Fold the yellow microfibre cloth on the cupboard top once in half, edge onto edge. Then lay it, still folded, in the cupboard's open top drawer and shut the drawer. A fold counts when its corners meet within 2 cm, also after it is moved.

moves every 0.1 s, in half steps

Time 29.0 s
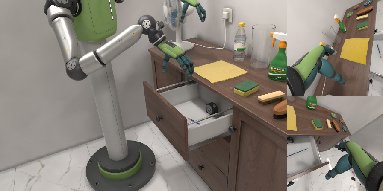C529 R524604481500600501592501460096t515488623i521606624m504606625r487607622l472604602e424590481 L560580596499600500408499540096t515512623i521394624m504394625r487393622l472396602e521488678

hold
Lm500502500
Li498500500m500519499r500511501l500502501
Li496500500m500544485r500542494l502524507
Li495500500m502556462r502564467l506554496
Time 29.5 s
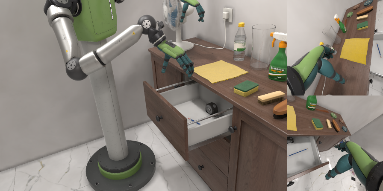C529 R524604481500600501592501460096t515488623i521606624m504606625r487607622l472604602e424590481 L560580596499600500408499539087t515512623i518395624m504426618r487420621l473409608e521488678

Lm502543456r503553448l507562468
Li498500500m502519467r502525453l504539454
Ll501513464
Lm500501493r500500492l501500483
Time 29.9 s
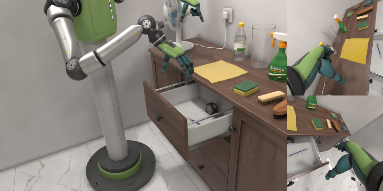C529 R524604481500600500592501460096t515488623i521606624m504606625r487607622l472604602e424590481 L560580596499600500408499539072t515512623i516395624m506456578r490460569l478461564e521488678

Lm500500496r500500497l501500495
Rm500498500 Ll501500496
Ri498500500m500481499r500489501l500498501 Ll500500498
Ri496500500m500456485r500458494l502476507
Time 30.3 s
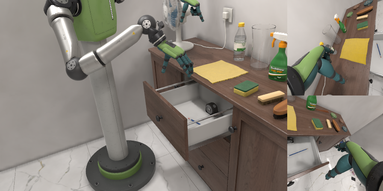C529 R524604481500600500592501460096t515488623i520606624m504595625r487600622l472603603e424590480 L560580596499600500408499539072t515512623i516395624m506456575r490460566l479461560e521488678

Ri495500500m502444462r502436467l506446496
Rm502457456r503447447l507438468
Ri498500500m502481467r502475452l504461454
Rl501487464
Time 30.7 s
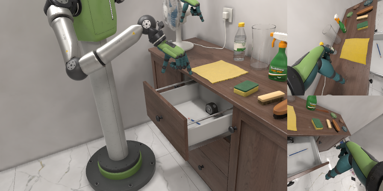C529 R524604481500600500592501460071t515488623i516604624m506544580r490540570l478538570e424590481 L560580596499600500408499539072t515512623i516395624m506456575r490460566l478461560e521488678

Rm500499493l501500483
Rm500500496l501500495
Rr500500499l501500496
Rl500500498 L499500504500502500500
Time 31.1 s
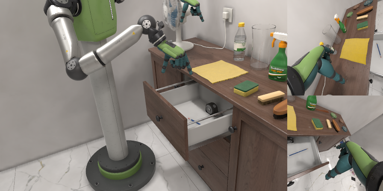C529 R524604481500600500592501460072t515488623i516605624m506544575r490540567l479539560e424590480 L560580596499600500408499540072t515512623i516395624m506456575r490460566l478461560e521488678

L498500508500504500500e498512518
L497500514500506500500e498522528
L494500517500508500500e497530536
L492502521500508500500e493538543
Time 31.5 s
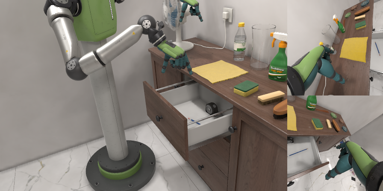C529 R524604481500600501592501460072t515488623i516605624m506544575r490540566l478539560e424590481 L558580599499600500410499544072t515512623i516395624m506456575r490460566l478461560e521493684

L491502523500512500500e491548551
L489504524500514500500e488558557
L486506526500516498500e483568560
L485506523498518498500e479576559
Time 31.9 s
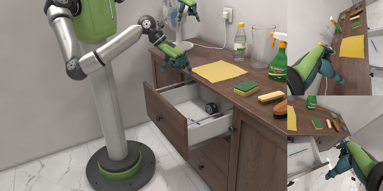C529 R524604481500600501592501460072t515488623i516605624m506544575r490540566l478539560e424590480 L556581604500600500416500554072t515512623i516395624m506456575r490460566l478461560e518505696

L481506521496520497500e476584558
L479508520497522495500e472592553
L478508516497524493500e470598547
L475510511497524493500
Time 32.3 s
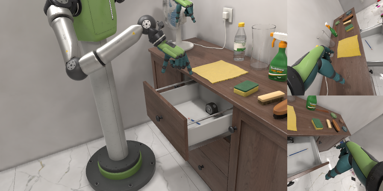C529 R524604481500600501592501460072t515488623i516605624m506544575r490540566l478539560e424590480 L551583608504600497427505568072t515512623i516395624m506456575r490460566l478461560e512525708

L474510507495524493500
L475508503494524491500
L475506501494522489500
L478504497494520489500e467592503
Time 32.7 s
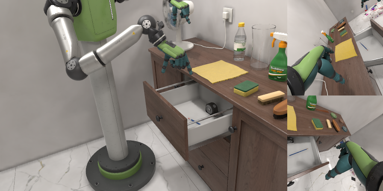C529 R524604481500600501592501460072t515488623i516605624m506544575r490540566l478539560e424590480 L546584608510599491440513579072t515512623i516395624m506456575r490460566l478461560e505548713

L479504494494520489500e468590495
L481502492494520491500e471582490
L483500492494516491500e474572488
L485500493496514491500e476562487
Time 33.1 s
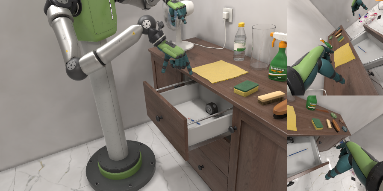C529 R524604481500600501592501460072t515488623i516605624m506544575r490540566l478539560e424590481 L542584606517597484453522585072t515512623i516395624m506456575r490460566l478461560e498566711

L487500493496512491500e482550486
L491500492497508493500e486538489
L493500494497506495500e489526492
Le493514494
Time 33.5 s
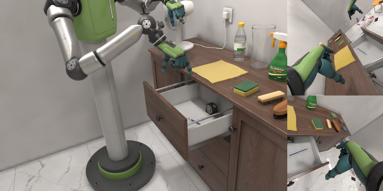C529 R524604481500600500592501460072t515488623i516605624m506544575r490540566l478539560e424590481 L540584604520596481459526588072t515512623i516395624m506456575r490460566l478461560e495575709

hold
hold
Le499508496
Le494538478
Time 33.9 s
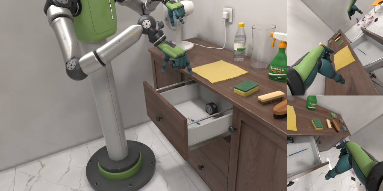C529 R524604481500600500592501460072t515488623i516605624m506544575r490540566l478539560e424590480 L540584605520596481459526588072t515512623i516395624m506456575r490460566l478461560e494576708

Le491568457
Le489580445
Le491578437
Le490574430
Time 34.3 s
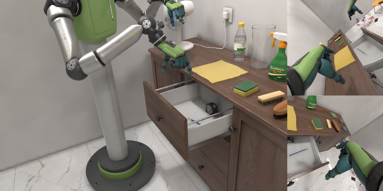C529 R524604481500600500592501460072t515488623i516605624m506544575r490540566l478539560e424590480 L541584604520596480459526587072t515512623i516395624m506456575r490460566l478461560e492593697

Le491568427
Le492564421
Le493558415
Le494552413
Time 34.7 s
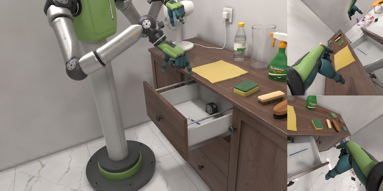C529 R524604481500600500592501460072t515488623i516605624m506544575r490540566l478539560e424590480 L541584604520596480459526587072t515512623i516395624m506456575r490460566l478461560e490607680

Le494544411
L500502500e495538409
Le495532405
L498500500e498524403
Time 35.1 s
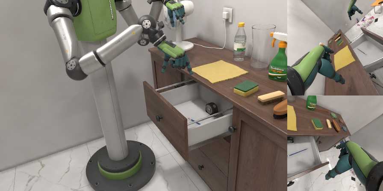C529 R524604481500600500592501460072t515488623i516605624m506544575r490540566l478539560e424590480 L541584604520596480459527587072t515512623i516395624m506456575r490460566l478461560e488616659

Le500514431
hold
hold
hold
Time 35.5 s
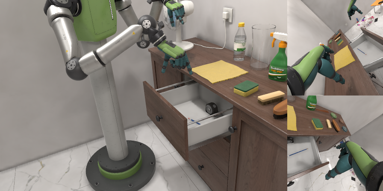C529 R524604481500600500592501460072t515488623i516605624m506544575r490540566l478539560e424590480 L540584604520596481459526588072t515512623i516395624m506456575r490460566l478461560e488617650

R512508523505506495500t500501500i500499500 L521512488504500499500t500499500i500501500e505494526
R523518546510514490500t500506502i499494502 L542526474507500497500t500494502i499506502e513486554
R535528569513520486500t500511501i499489501 L561540464509500498500t500489501i499511501e521482547
R540532582516526483500t500515501i500485501 L571548456509500498500t500485501i500515501
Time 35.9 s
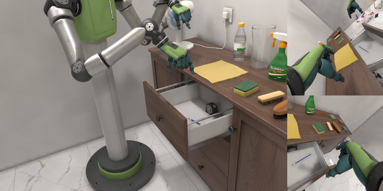C529 R531609492508599508586497449059t515496625i515597626m506544575r490540566l478539560e427595486 L550591598521597486460522589060t515504625i515403626m506456575r490460566l478461560e491615658

R543534587518526481500t500512500i500488500 L578550451509500496500t500488500i500512500
R545534589518526481500t500510500i500490500 L580552451509500494500t500490500i500510500
R545536589518528481500t500511500i500488500 L580552449509500494500t500489500i500512500
R545534589518528481500t500513500i500488500e522528562 L580552451509500496500t500487500i500512500
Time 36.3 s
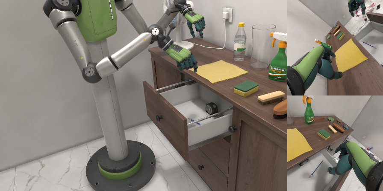C529 R541616512525595518573494432038t515510625i515581626m506544575r490540566l478539560e432604502 L568602588524597494461516591038t515490625i515419626m506456575r490460566l478461560e498612654

R545536589518526481500t500511500i500490500e523510536 L578552451511500496500t500489500i500510500
R545536589518526481500t500502500i500495500e525508538 L578552449511500494500t500498500i500505500
R543536589518528481500t500502500e525518565 L580552449509500494500t500498500
R542536591518528481500t500502500e524522583 L580552451509500494500t500498500
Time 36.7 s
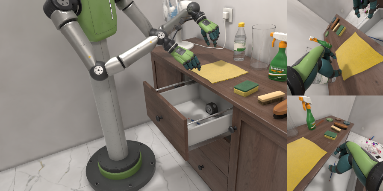C529 R552624532542588523556495418028t515516625i515575626m506544575r490540566l478539560e438607513 L585613577527596501461509592028t515484625i515425626m506456575r490460566l478461560e506609645

R542540580516524483500t500504499i500494499m500500499r500501499e522516578 L580552449509500496500t500496499i500506499m500500499r500500499
R543540566513522484500t500501500i500499500r500501500e527500549 L578552451509502496500t500499500i500501500
R539542549513518486500t500501500e531486517 L569554461509502494500t500499500
R534540534510514490500e530480502 L557554471509500496500
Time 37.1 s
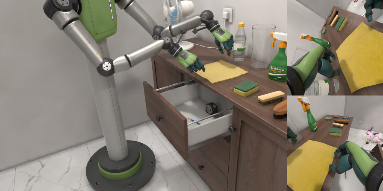C529 R561633546555580524543498410025t515519624i515574626m506544574r490541566l478539560e444608524 L601625568530595509462503593025t515481624i515426626m506456574r490460566l478461560e514603634

R530538523508510491500m500500501e530482502 L544552483507500497500m500500501
R525532516506508493500e526484503 L533550491505500497500
R513520507505506497500e516490503 L523548499503500496500
L516542501503500496500
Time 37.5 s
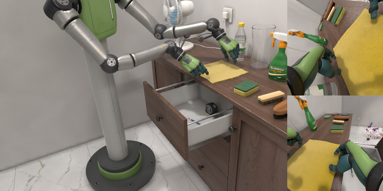C529 R566638548560576524537500407024t515519625i515574626m506544574r490541566l478539560e449604525 L608636566531594512462500593025t515481625i515426626m506456574r490460566l478461560e517600630

R500500500 L510524502
hold
hold
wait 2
R499502506 L500504500
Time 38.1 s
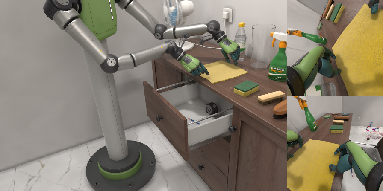C529 R566638548560577524537500407025t515519625i515574626m506544574r490541566l478539560e449604525 L609637566532594513462500593025t515481625i515426626m506456574r490460566l478461560e517600629

R496504511 L500506498
R496506511 L500508498
R498504508 L502508498
R501504504 L502508500
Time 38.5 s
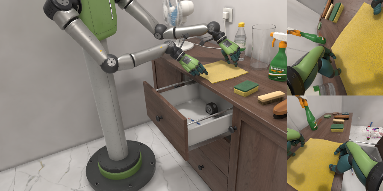C529 R565639551560577524537500407025t515519625i515574626m506544574r490541566l478539560e449605526 L609639566532594513462500593025t515481625i515426626m506456574r490460566l478461560e517599629

R504504501 L502506500
R504504501 L502506500
R504504501 L504506501
L502506500
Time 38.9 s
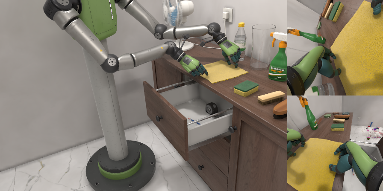C529 R566640551560577524537500407025t515519625i515574626m506544574r490541566l478539560e449605527 L609640566532594513462500593025t515481625i515426626m506456574r490460566l478461560e517599629

R502502500 L502508500
R502504500 L502508502
R504504503 L502508502
R504504503
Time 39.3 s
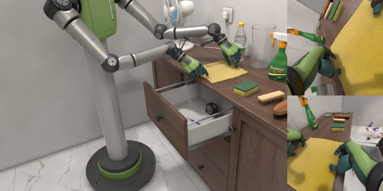C529 R566641551560577524537500407025t515519625i515574626m506544574r490541566l478539560e450605528 L610641566532594512463500593024t515481624i515426625m506456574r490460566l478461560e517599628

R504504501 L502508502
R504504501 Li500499500
hold
R502502500 Li499499500
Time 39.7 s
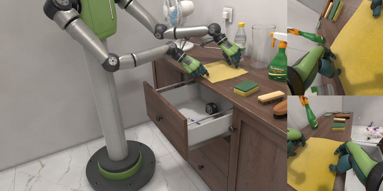C529 R567641551560576524537500407024t515519625i515574626m506544574r490541566l478539560e450604528 L610641566532594512463500593025t515481624i515426625m506456575r490460566l478461560e517599628

Li499499500
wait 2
Li500499500
R502504500
hold
R504504501
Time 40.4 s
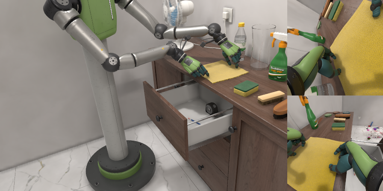C529 R567642552560576524537500407024t515519625i515574626m506544574r490541566l478539560e450604529 L610641566532594513463500593025t515481624i515426625m506456575r490460566l478461560e517599628

hold
R502504500t499500500
hold
Ri499501500
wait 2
Rt499505500i500495500 Lt500495500i500504500
R502504500
Rt499505500i500494500 Lt500495500i500505500
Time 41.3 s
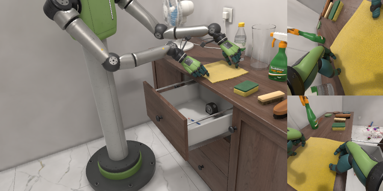C529 R568642552560576524538500407021t516522625i515572626m506544574r490541566l478539560e451604529 L610641566532594513463500593022t514478624i515427625m506456575r490460566l478461560e517599628

Rt499505500i500494500 Lt501495500i500505500
R500506500t499505500i500494500 L500508502t501495500i500505500
Rt499505500i500494500 Lt501495500i500505500
Rt499506500i500493500 Lt501495500i501506500
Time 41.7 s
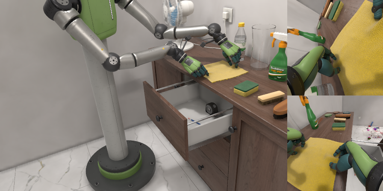C529 R568642552560576524537500407013t516526625i515566626m506544574r490541566l478539560e451604529 L610641566532594512463501593016t514474625i515431626m506456574r490460566l478461560e517599628

Rt499506500i500493500 L500510502t501495500i501506500
R502506500t498506499i500493499 Lt501495500i501507500
Rt499506499i501492499 Lt501495500i501507500
Rt499506500i501493500 L498508502t501494500i501507500
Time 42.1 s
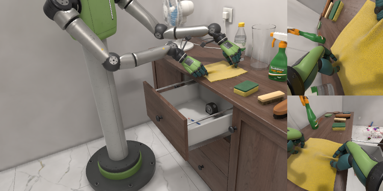C529 R568642552560576524537500407003t517532624i516558626m506544575r490541566l478539560e451604529 L610641566532594512463501593009t514470625i515435626m506456574r490460566l478461560e517599628

Li501508499
Rt498504500i500494500 L500510502t501494499i501508499
Rt498507499i501493498 Lt501494499i501508499
Rt498508499i501492498
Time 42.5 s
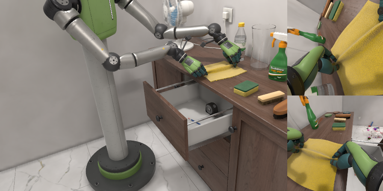C529 R568642552560576524537500407000t517535625i516553626m506544575r490541566l478539560e451604529 L610641566532594512463501593000t515464624i516443626m506456575r490460566l478461560e518599628

R500508500t499504499i501496499 Li501506500
Rt499512496i502489496m500500498r500500499l501501499 L497510504t500495500i500502500
R500506500t500518493i503482493m500500497r500500497l501500497
Rt500522492i504478491 Lt501494500i500501499
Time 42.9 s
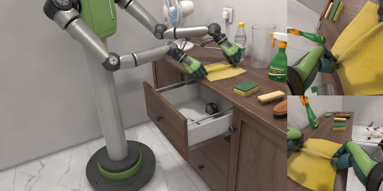C529 R568642552560576524538500407000t517536625i517553626m506544573r490541565l479539559e451604529 L610641566532594512463501593000t514463625i516443627m506456575r490460566l478461560e517599628

R500506500m500500497r500500497l501500497 Lt501492499
R502506500m500500497r500500497l501501497 Lt501492499
Rm500500497 Lt501494498i501506498
Rm500500497r500500497l500500498 L500508502t502489496i502513496m500500498r500499499l501499498
Rm500500497r500501497l500500498 Lt503483493i504520493m500500497r500500497
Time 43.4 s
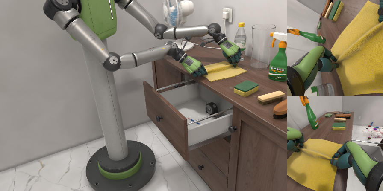C529 R568642552560576524537500407000t517536625i516552626m506544569r490540561l479540555e451604529 L610641566532594512463501593000t514460625i516442626m506456574r490460565l479461559e517599628

Rm500500497l500500498 Lt503480492i504522492l501499497
Rm500500497r500501497l500501498 Lm500500497r500500497
Rm500500497 L498510502m500500497r500500497l500500498
Rr500501498l500501499 Lm500500497r500500497l500500498
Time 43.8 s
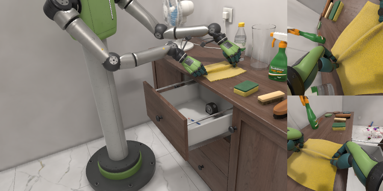C529 R568642552560576524537500407000t517536625i516552626m506544565r490541557l479540552e451604529 L610641566532594512463501593000t514461625i516444626m506456570r490460562l479460556e517599628

Rm500501498l500501499 Lm500500497r500500497l500500498
R500494498e504494489 L500496500m500500497r500499497l500499498
R503470495r500501499l500501499e515480468 L503472495m500500497l500499498
R507446487e524466452 L507446485m500500497r500499498l500499498
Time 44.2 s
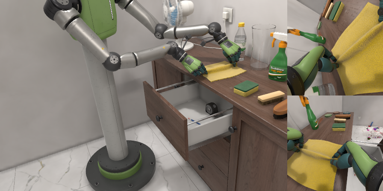C529 R569639551560577524537500407000t517536625i516552626m506545563r490542556l478542551e453602526 L610638565532594513462500593000t514461625i516444626m506456567r490459559l478459553e518598628

R509432477e528456443 L509432477m500500497r500499498l500499498
R512428470e526456446 L510428470l500499498
R516430464e519464459 L514430464m500499498r500499499
R514438464e512472470 L514438464r500499499
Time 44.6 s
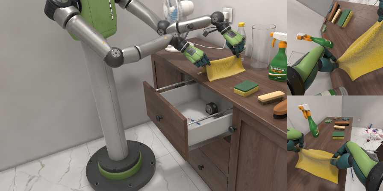C529 R571624545560576524537500407000t517536625i516552626m506545563r490543556l478542551e458593515 L612623559532594513463500593000t514461625i516444626m506456564r490458557l478458551e523592623

R513450468 L513452468
R508468479 L508470479r499499499
R504486493 L504486491
hold
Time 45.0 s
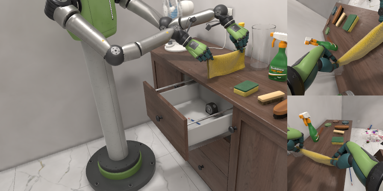C529 R573617540560577524537500407000t517536625i516552626m506545563r490543556l478542551e459590512 L614616554532594513462500593000t514461625i516444626m506455563r490457556l478458551e526587619

hold
L500500500
hold
R496504511 L496502511
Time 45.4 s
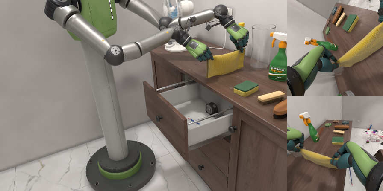C529 R573617540560577524537500407000t517536625i516552626m506545563r490543556l478542551e459590512 L614616554532594513462500593000t514461625i516444626m506455563r489457556l478458551e526587619

R487510534 L487508534
R478518557e501506515 L478518557
R473528568e511492506 L473528568
R474540566e518482502 L474542566
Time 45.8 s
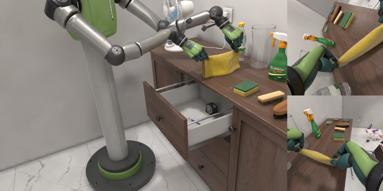C529 R569621551560576524537500407000t517536625i516552626m506545563r490543556l478542551e460591514 L610620565532594513462500593000t514461625i516444626m506455563r489457556l478458551e522595628

R474552564e522478505 L474552564
R476560556e518486514 L477558559
R480560549e506506528 L479562551
R483558543e497520534 L482560545
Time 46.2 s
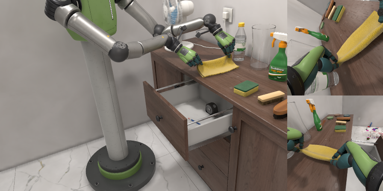C529 R564633564560576524537500407000t517536625i516552626m506545563r490543556l478542551e463589518 L605632578532594513462500593000t514461625i516444626m506455563r489457556l478458551e514603639

R486550538e495520532 L484550536
R489536524 L491534523
R494516511 L496516511
R500504502
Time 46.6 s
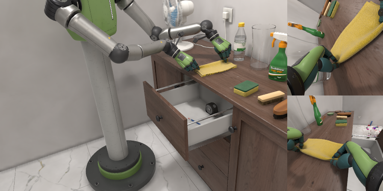C529 R561641569560576524537500407000t517536625i516552626m506545563r490543556l478542551e462592523 L603640584532594512462500593000t514461625i516444626m506455563r489457556l478458551e510606644

L500502500
hold
Rt500520493i503481492 L500500500t502481492i503519492
R500498502t499509496i501493497m500499503r500499502l500499501 L500498502t502493496i502508496m500500502r500501502l501501502
R497498504t498493499i499511500m500500506r500499504l501498505 L499498504t501510499i500491499m500501507r501502507l501503504
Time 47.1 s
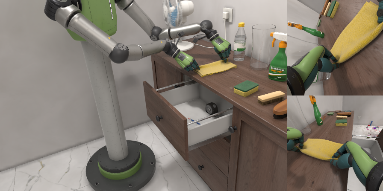C529 R561641569560577524537500407000t517536625i518553626m506545563r490543556l478542551e462592523 L603640584532594513462500593000t514461625i516444626m506455563r489458556l478458551e510606644

R497496504t497484499i497522499m500499510r500498509l501497507 L499498504t501519500i499481500m500501509r501502506l500501506
R499496504t498482499i498524499m500499508l501498507 L497496504t501521500i499480500m500501505r500501504l500501504
R499496504t499487500i499516499 L497496504t500515500i499486500m500500502r500500502
R499496504t500495500i499505500m500500502 L498496502t500505500i499496500m500500502r500500502l500500502
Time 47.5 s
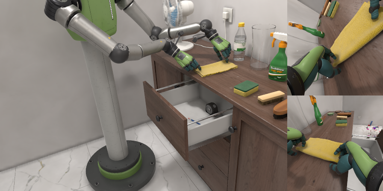C529 R561640570560577524537500407025t515520624i515575625m506543573r490541565l479539559e462592523 L602639585532594513462500593025t515481624i515425626m506456571r490460562l478460557e510606645

R497494504i500499500r500500501l500500501 L498494500m500500503r500500502
R494486501 L495486497i500501500r500500502
R488468491 L488470487r500500502l501500501
R476454479498498500500 L479458475498492500500r500500502
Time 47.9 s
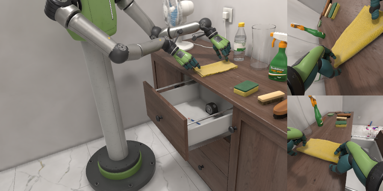C529 R559636570560577524537500407025t515519624i515575625m506544574r490541566l479539559e462592521 L601636584532594513462500593026t515481625i515425626m506456574r490460565l478460558e510606645

R457448462494494499500e482488431 L470460467495472503500
R440452445489488496500e466484409 L465472464491454506500l500501501
R421474426479480492500e443486390 L464482466487442505500
R408492413473474490500e423482380 L460490467485432505500e460522449
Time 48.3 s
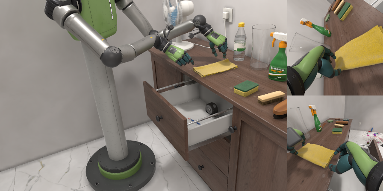C529 R547627558560577522546490412025t515519624i515575625m506544574r490541566l479539559e454589502 L593629577524596515436505576025t515481625i515425626m506456574r490460566l478461559e504610636

R404498410471472490500e413474381 L458494467484430507500e476512466
R404500410470470490500e403464388 L458496467484430507500e490504478
R404504410470468490500e393458398 L454500464484428507500e499498477
R404508410470468488500e386452409 L449504461484428507500e502496472
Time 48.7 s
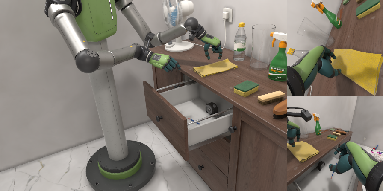C529 R525627539562577518562467429025t515519624i515575625m506544574r490541566l479539559e433582478 L583628569511599512405507532025t515481625i515425626m506456574r490460566l478461560e500612630

R402514412466466487500e378446421 L447508460484428507500e505492466
R402518414464464486500e374444437 L447512460484432507500e507490465
R404522414464462486500e373446453 L456518466487440505500e500492461
R407530417462462486500e380450467 L467526475489450504500e486498458
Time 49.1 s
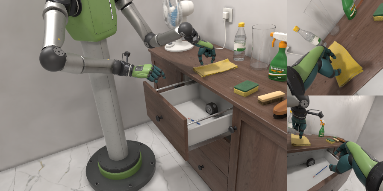C529 R504630519565575515573445459025t515519624i515575625m506544574r490541566l479539559e405570464 L572631561503600504402503481025t515481625i515425626m506456574r490460566l478461560e501610623

R417544427462462486500e407462485 L479534485493466505500
R436558444466466489500e446484495 L491534494495480503500
R460582465471472490500e493512505 L498520500498490502500
R483600482477476491500
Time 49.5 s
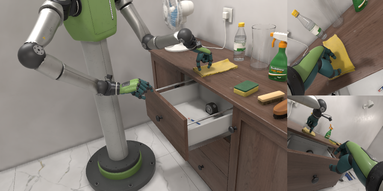C529 R489644506568572513573432494025t515519624i515575625m506544574r490541566l479539559e393566463 L569637559500600500407500463025t515481625i515425626m506456574r490460566l478461560e497611618

R504608499483480492500
R513602505485484495500
R511580506489490496500
R507552504492494498500
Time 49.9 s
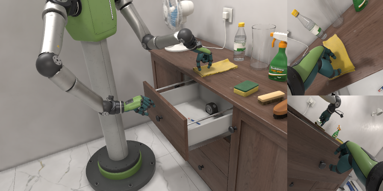C529 R491665507570571513570429511025t515519624i515575625m506544574r490541566l479539559e403579468 L569637559500600500407500463025t515481625i515425626m506456574r490460566l478461560e497611618

R504524501
hold
hold
hold
hold
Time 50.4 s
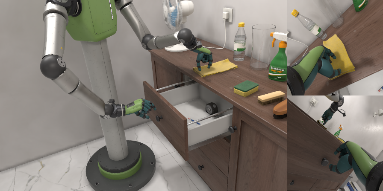C529 R491668507569571513570430513025t515519624i515575625m506544574r490541566l479539559e405581470 L569637559500600500407500463025t515481625i515425626m506456574r490460566l478461560e497611618

L500502498
L500504498
L498506498
L498508498
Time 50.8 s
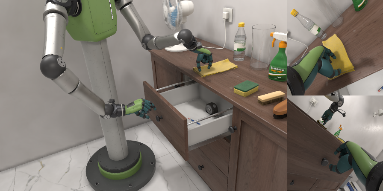C529 R491668507569571513570430513025t515519624i515575625m506544574r490541566l479539559e405581470 L569638559500600500407500463025t515481625i515425626m506456574r490460566l478461560e497611618

L500508498
L500508500
L500508500
L500508500
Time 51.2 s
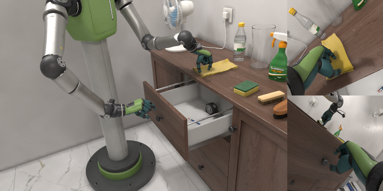C529 R491668507569571513570430513025t515519624i515575625m506544574r490541566l479539559e405581470 L569639558500600500407500463026t515481625i515425626m506456574r490460566l478461560e497611618

L500506500
L500508500
L500508500
L498508500
hold
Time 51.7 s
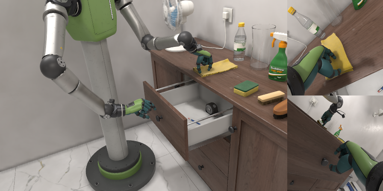C529 R491668507569571513570430513025t515519624i515575625m506544574r490541566l479539559e405581470 L569640558500600500407500463025t515481624i515425625m506456574r490460566l478461560e497611618

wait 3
Lt501496500i500504500
Lt501495500i500505500
hold
L500506502t500495500i500506500
Lt500495500i500506500
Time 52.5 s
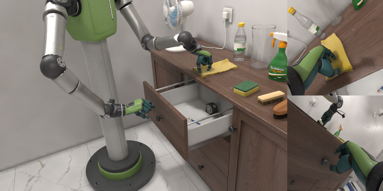C529 R491668507569571513570430513025t515519624i515575625m506544574r490541566l479539559e405581470 L569640558500600500407500463021t515478625i515428626m506456574r490460566l478461560e497611618

Lt500495500i500506500
Lt500495500i500507500
L500506500t500495500i500507500
Lt500494500i500508500
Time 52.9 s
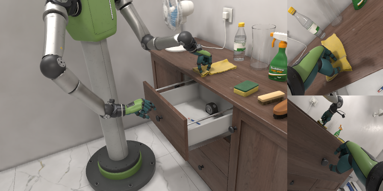C529 R491668507569571513570430513025t515519624i515575625m506544574r490541566l479539559e405581470 L569640558500600500407500463014t515474625i515434626m506456574r490460566l478461560e497611618

Lt500494499i501508499
Lt500494499i501509499
Lt500494499i501508499
Lt501496500i501506500
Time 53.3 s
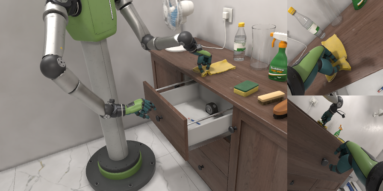C529 R491668507569571513570430513025t515519624i515575625m506544574r490541566l479539559e405581470 L569640558500600500407500463005t514468624i516442626m506456574r490460566l478461560e497611618

Lt501496500i501507500
Lt501495500i501507499
Lt501494500i501507499
Lt500493500i500503499
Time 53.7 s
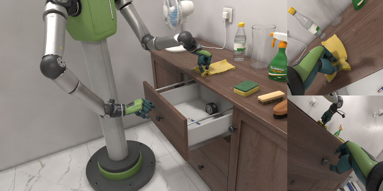C529 R491668507569571513570430513025t515519624i515575625m506544574r490541566l479539559e405581470 L569640558500600500407500463002t514467625i516444627m506456574r490460566l478461560e497611618

Lt501492498i502510497
L500506502t502484495i503518494m500500497r500500497l501499498
Lt502478492i504523491
Lt502477492m500500497r500500497l501499497
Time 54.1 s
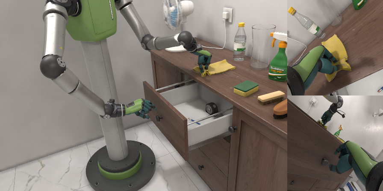C529 R491668507569571513570430513025t515519624i515575625m506544574r490541566l479539559e405581470 L569640558500600500407500463001t515467625i516447626m506456572r490460564l479460558e497611618

Lm500500497r500500497l501500498
Lm500500497r500500497l500500498
Lm500500497r500500497l500500498
Lm500500497r500500497l500500498
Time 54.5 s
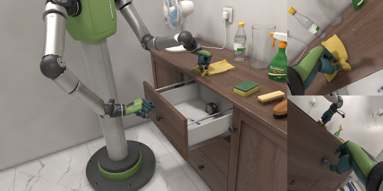C529 R491668507569571513570430513025t515519624i515575625m506544574r490541566l479539559e405581470 L569640558500600500407500463000t515467625i517447626m506456568r490460561l479460555e497611618

Rt500504500i500497500 L500496500500502500500m500500497l500499498
Rt500505500i500496500 L504472503499508496500m500500497r500499497l500499498
L509442504495516493500m500500497l500499498
Rt500504500i500496500 L514418501494524491500l500499498e535490536
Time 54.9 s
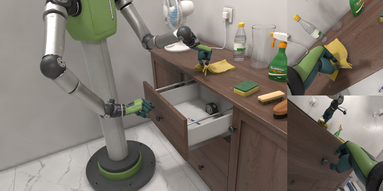C529 R491668507569571513570430513019t515523624i515572625m506544574r490541566l479539559e405581470 L570631559503600497404502471000t515467625i517447626m506456564r490459558l479459553e498611620

Rt500504500i500496500 L515404495493528486500m500499498r499499498l500499498e564474554
Ri500496500 L517398489491532486500e563468548
Rt500504500i500496500 L518394481489536485500r499499499e541476521
Rt500504500i500496500 L518396475489536485500r500498499
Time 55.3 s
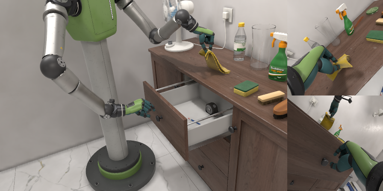C529 R491668507569571513570430513013t515527624i515567625m506544574r490541566l479539559e405581470 L574609555513598488401512496001t516467625i517447626m506455563r490458556l478458551e509606628

Rt500504500i500496500 L518406475491534486500
Rt500504500i500496500 L514426481492528488500r500499500
Rt500504500i500496500 L509450488494518491500
Rt500504500i500496500 L506476493497508495500
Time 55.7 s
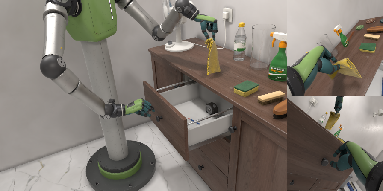C529 R491668507569571513570430513006t515532624i516563625m506544574r490541566l479539559e405581470 L577594551518596481403521512001t517467625i517447626m506455563r490457556l478458551e514602629

Rt500504500i500496500 L502492498
Rt500504500i500496500 L500500500498500500500
Rt500504500i501495500
Rt500504500i501495500
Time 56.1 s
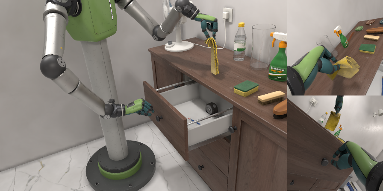C529 R491668507569571513570430513000t515537624i516558625m506544574r490541566l479539559e405581470 L577594551518596480403521513001t517467625i517447626m506455563r490457556l478458551e515602629

Rt500504500i501495500
Rt500504500i500495500
Rt500504500i500495500 L498500498500502500500
Rt500502499i500498499 L491500476502512500500
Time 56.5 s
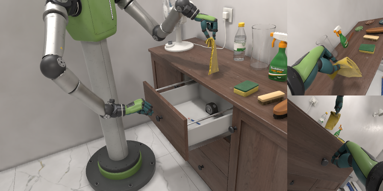C529 R491668507569571513570430513000t515540625i516553626m506544574r490541566l479539559e405581470 L577594550518596480403521514001t517467625i517447626m506455563r490457556l478458551e515602629

Rt500508497i501491497m500500499r500500499l500500499 L480500449502526502500
Rt501510497i502490497m500500497r500500497l501500497 L468500420501540504500
Rt500505499i501495499 L458500397501550504500e521474470
Rm500500497r500500497 L454500386503556505500e535460471
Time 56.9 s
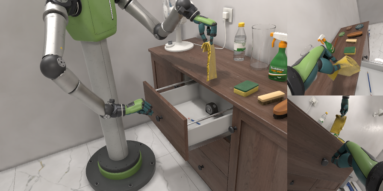C529 R491668507569571513570430513000t515541625i517551626m506544571r490541563l479539557e405581470 L568594531508597478412518544001t518467625i517447626m506455563r490457556l478458551e517598623

Ri500495498m500500497r500500497l500501498 L454504388503556507500e541448470
Ri500496499m500500497 L449516391503556507500e536450467
Rt500505498i500497499m500500499r499501499 L447530401505552507500t499478492e526454465
Rt500503499i500501500m500500502r500500502l500500501 L445552413508550510500e508468455
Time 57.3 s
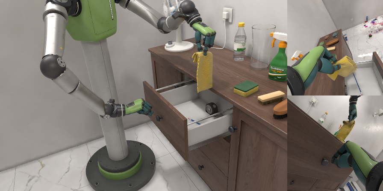C529 R491668507569571513570430513000t515540625i517551625m506544569r490541561l479540555e405581470 L556599509495598482437511577001t518467625i517448626m506455563r490457556l478458551e524587615

Rt501505498i501498499m500500503l500500502 L444572425510546510500
Ri501499500 L447588440511538508500
Rt500504499i501500500r500500502 L458596454509530508500
Rm500500501l500500501 L473604474505520505500
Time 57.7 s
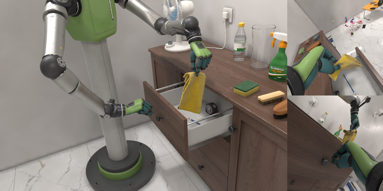C529 R491668507569571513570430513000t515540625i518551626m506544571r490541564l479540557e405581470 L546619497485598492459501591001t519467625i517448626m506455563r490457556l478458551e520586604

Rt500506498i500497498m500500499r499500500l501500500 L484608488502510502500
Rt500505498i500499499r500500498 L492610498
Rt500503499i499501500m500500499r500500499 L497612505500500500500
Ri500501500m500500501r500500501l500500501 L493602515504500501500
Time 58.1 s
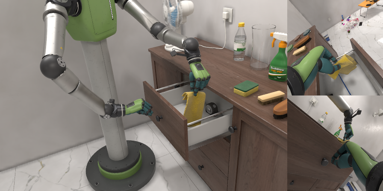C529 R491668507569571513570430513000t514539625i517550625m506544571r490541563l479540557e405581470 L544643497483598494462499592001t519467625i517448626m506455563r490457556l478458551e514592602

Rt500504499m500500502 L488590528506500501500
L483576541508500502500
L479568553511500504500
Rt500504499 L476562558515500507500
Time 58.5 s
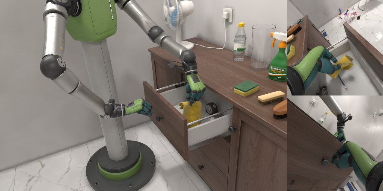C529 R491668507569571513570430513000t514539625i518550625m506544572r490541564l479540558e405581470 L539660507481598501462492592001t519467626i517448626m506455563r490457556l478458551e510598606

Rr500500501 L475560560517500508500e497520534
Rm500500501 L475562560517500506500e496516530
Rt500503499i500502500 L476560558517500508500
L473562560520500510500
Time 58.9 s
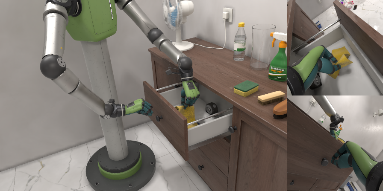C529 R491668507569571513570430513000t514539625i518550625m506544573r490541565l479540558e405581470 L534673521475596514463478590001t519467626i517448626m506455563r490457556l478458551e509602613

Rl500500501 L475562560523500509500
L476558556521500508500
L476556554521500508500
L481550543515500507500
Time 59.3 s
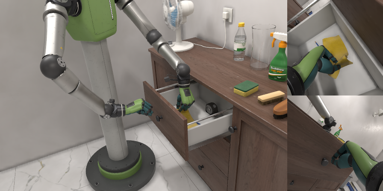C529 R491668507569571513570430513000t514539625i518550625m506544573r490541565l478540559e405581470 L528686534470591529465461585001t519467626i517448626m506455563r490457556l478458551e506604615

L488542528507500504500
L492538521
Rl501500499 L492536517
L496522511
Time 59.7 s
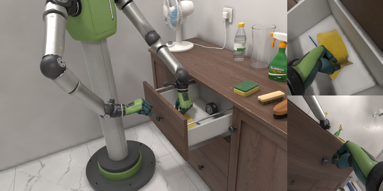C529 R491668507569571513570430513000t514539625i518550625m506544573r490541565l479540559e405581470 L527694538469590530465459584001t519467626i517448626m506455563r490457556l478458551e504606615

hold
hold
L500500500
hold
Rt500504499
hold
hold
Rt500503499
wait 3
Rt500504499i500501500
hold
Rm500500499r500500499
hold
Ri500502500
hold
hold
Rt501503499m500500501
hold
Rt500503499
hold
Rm500500499
hold
hold
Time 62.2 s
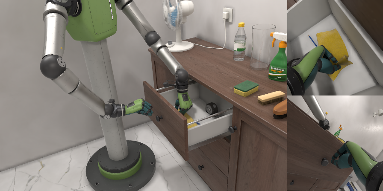C529 R491668507569571513570430513000t514539625i518550625m506544572r490540565l479540558e405581470 L527694538469590530465460585001t519467626i517448626m506455563r490457556l478458551e504606616

Li503519492
L500498500t498488496i501508497m500501503r500501502l500501501
Lt497505499i499486501m500502507r500502507l501502505
L500498500t497515499i498475501m500500508r500501506l501501506
L500496500t497517499i499474499m500499507r500501504l500501504
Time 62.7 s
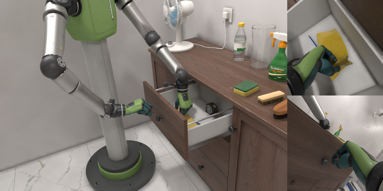C529 R491668507569571513570430513000t514539625i518550625m506544572r490540565l479540558e405581470 L527694538469590530465460584015t516475625i516433627m506456570r490459562l479460556e504606616

L500492500i499482498m500500505r500500502
L500478500t499505500i499489498r500500502l500500502
L500460498t500501500i499494498m500501502r500500502
L500436498i500499500r500500502
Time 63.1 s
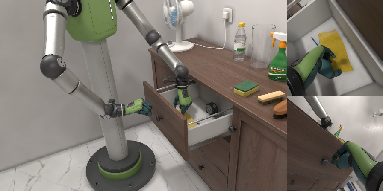C529 R491668507569571513570430513000t514539625i518550625m506544572r490540565l479540558e405581470 L527687538469590530465460584031t515484624i515419624m506457574r490459564l478460558e505606619

L501418496i500503501l500500501
L504398493496500499500i500504501r500501501l500501501e530486531
L504384489494500499500r500501501
L505374487494500499500i500502500
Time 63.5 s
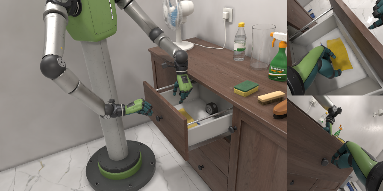C529 R491668507569571513570430513000t514539625i518550625m506544572r490540565l479540558e405581470 L527664536470592527464463586029t515484624i515422625m506457574r490460565l478461559e511604626

L505368485494500499500r500500501
L507376487494500499500l501500501
L505388487494502499500
L504410491494502499500
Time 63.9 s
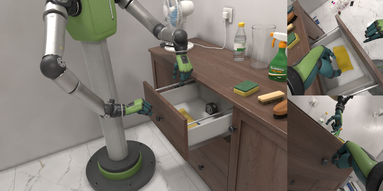C529 R491668507569571513570430513000t514539625i518550625m506544572r490540565l479540558e405581470 L528638533472593522464468588029t515484624i515423625m506457574r490460566l479461560e517599627

L504438493496500499500
L501470496
hold
hold
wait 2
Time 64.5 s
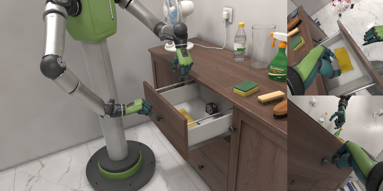C529 R491668507569571513570430513000t514539625i518550625m506544572r490540565l479540558e405581470 L529632533472594521464469588029t515484624i515423625m506457574r490460566l479461560e519597626

L500500500
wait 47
R517498508
R536494516e525504505
R539494516e529504506
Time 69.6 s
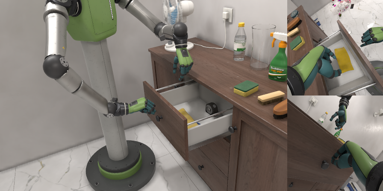C529 R496667509569571513570429513000t514539625i518550625m506544572r490540565l479540558e407581470 L529632533472594521464469588029t515484624i515423625m506457574r490460566l479461560e519597626

R537498516
R540500515
R545500520
R558500524
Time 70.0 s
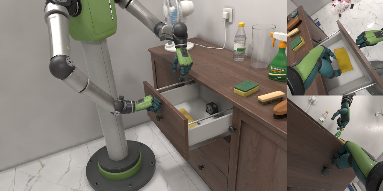C529 R504667512569571513570430513000t514535625i518544623m506544572r490540565l479540558e412583472 L528632533472594522464469588029t515484624i515423625m506457574r490460566l479461560e519597626

R580500535t501506498
R591500542
R591500542
R588500539i500507502m500500499r500500499l500500499e565518540
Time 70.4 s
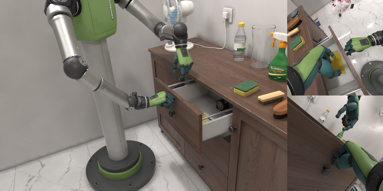C529 R522667519569571513570430513000t514535625i518544623m506544572r490540564l479540558e423587478 L529632533472594521464469588029t515484624i515423625m506457574r490460566l479461560e519597626

R588500539e566516545
R588500539t501507498m500500498r500500498l500500499e563516548
R589502541i500508502l500500499
R589502541i500508502l500500499
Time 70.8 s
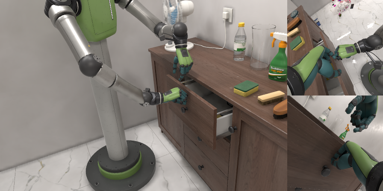C529 R540667526569571513570430513000t514535625i519544623m506544571r490540563l479540557e436590487 L529632533472594522464469588029t515484624i515423625m506457574r490460566l479461560e519597626

R586500540t500507497i500508501m500500499
R574500536m500500499r500501499l500500499
R555500528m500500499
R533500517i500506502m500500499r500501499
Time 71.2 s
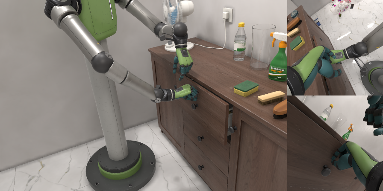C529 R553667532569571513570430513000t513537623i519547622m506544569r490541562l478540556e447592498 L529632533472594521464469588029t515484624i515423625m506457574r490460566l479461560e519597626

Ri500506502m500500499r500500499
Rm500500499l501500499
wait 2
R507500506t501503499
R512500509
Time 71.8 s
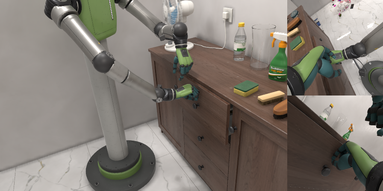C529 R554667532569571513570430513000t513537623i519547622m506544568r490541561l479540555e448592499 L529632533472594521464469588029t515484624i515423625m506457574r490460566l479461560e519597626

R516500510
R516500510
R516500510
R516500510i500507503
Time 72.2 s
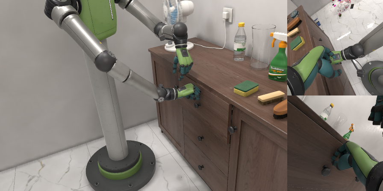C529 R556667533569571513570430513000t513537623i519547622m506544568r490541561l479540555e449592501 L529632533472594521464469588029t515484624i515423625m506457574r490460566l479461560e519597626

R516500510
R516500510t500503499
R516500510
R516500510
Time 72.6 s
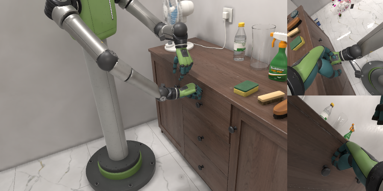C529 R559667534569571513570430513000t513537623i519547622m506544568r490541561l479540555e451592504 L529632533472594521464469588029t515484624i515423625m506457574r490460566l479461560e519597626

R514500509
R514500509
R514500509
R516500512
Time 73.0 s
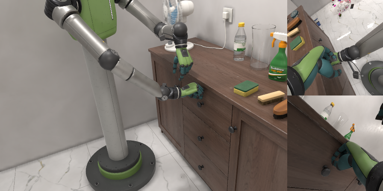C529 R561667535569571513570429513000t513536623i519546622m506544568r490541561l479540555e453592506 L529632533472594521464469588029t515484624i515423625m506457574r490460566l479461560e519597626

R516502512
R518502512
R516504512
R500502502
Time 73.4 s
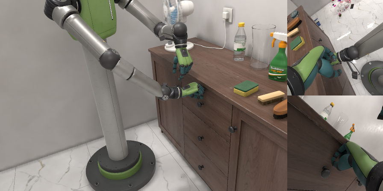C529 R562667535570571513569429513000t512535623i519543620m506543568r490541561l479540555e454592507 L528632533472594521464469588029t515484624i515423625m506457574r490460566l479461560e519597626

hold
hold
R505500505
hold
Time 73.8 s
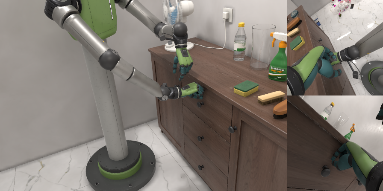C529 R561667535569571513570430513000t512536623i519545622m506544568r490541561l479540555e453592506 L529632533472594521464469588029t515484624i515423625m506457574r490460566l479461560e519597626

hold
R480496496i501508503
R454488486t501496500i500516505m500500501r500500501l500500501
R430482471t501484502i499522504m500500504r500500502l500500502
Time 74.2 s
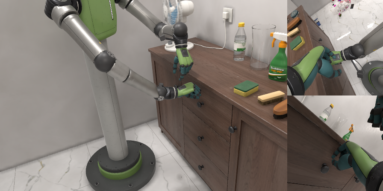C529 R554665533569571513570430513000t513536623i520556626m506544569r490541561l479540555e449592500 L529632533472594521464469588029t515484624i515423625m506457574r490460566l479461560e519597626

R421480465t501477501i497525501m500500506r499501503l500498503
R431484469i497518500r499500503l500499503
R451488480t501491500i497508499r500500502l500500502
R473494490t501498500i498501499
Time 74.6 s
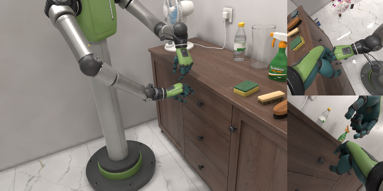C529 R541662527569571512570430513029t514516624i516577626m506544574r490541565l478539559e437589487 L529632533472594521464469588029t515484624i515423625m506457574r490460566l479461560e519597626

Rr500499501l500501501
Rt501502500
Ri500499500r500499501
R500500500
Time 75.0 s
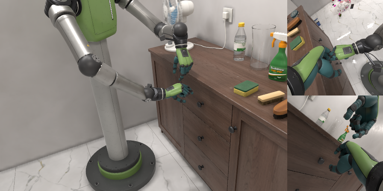C529 R541662527569571513570430513027t515518624i516576626m506544574r490540566l478539559e436589486 L529632533472594521464469588029t515484624i515423625m506457574r490460566l479461560e519597626

hold
Rt500501500
Ri500499500
hold
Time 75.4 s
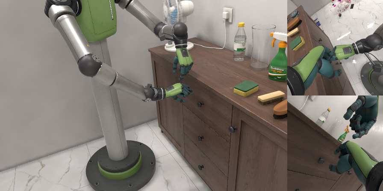C529 R541662527569571513570430513026t515518624i516575626m506544574r490540566l478539559e436589486 L529632533472594521464469588029t515484624i515423625m506457574r490460566l479461560e519597626

done
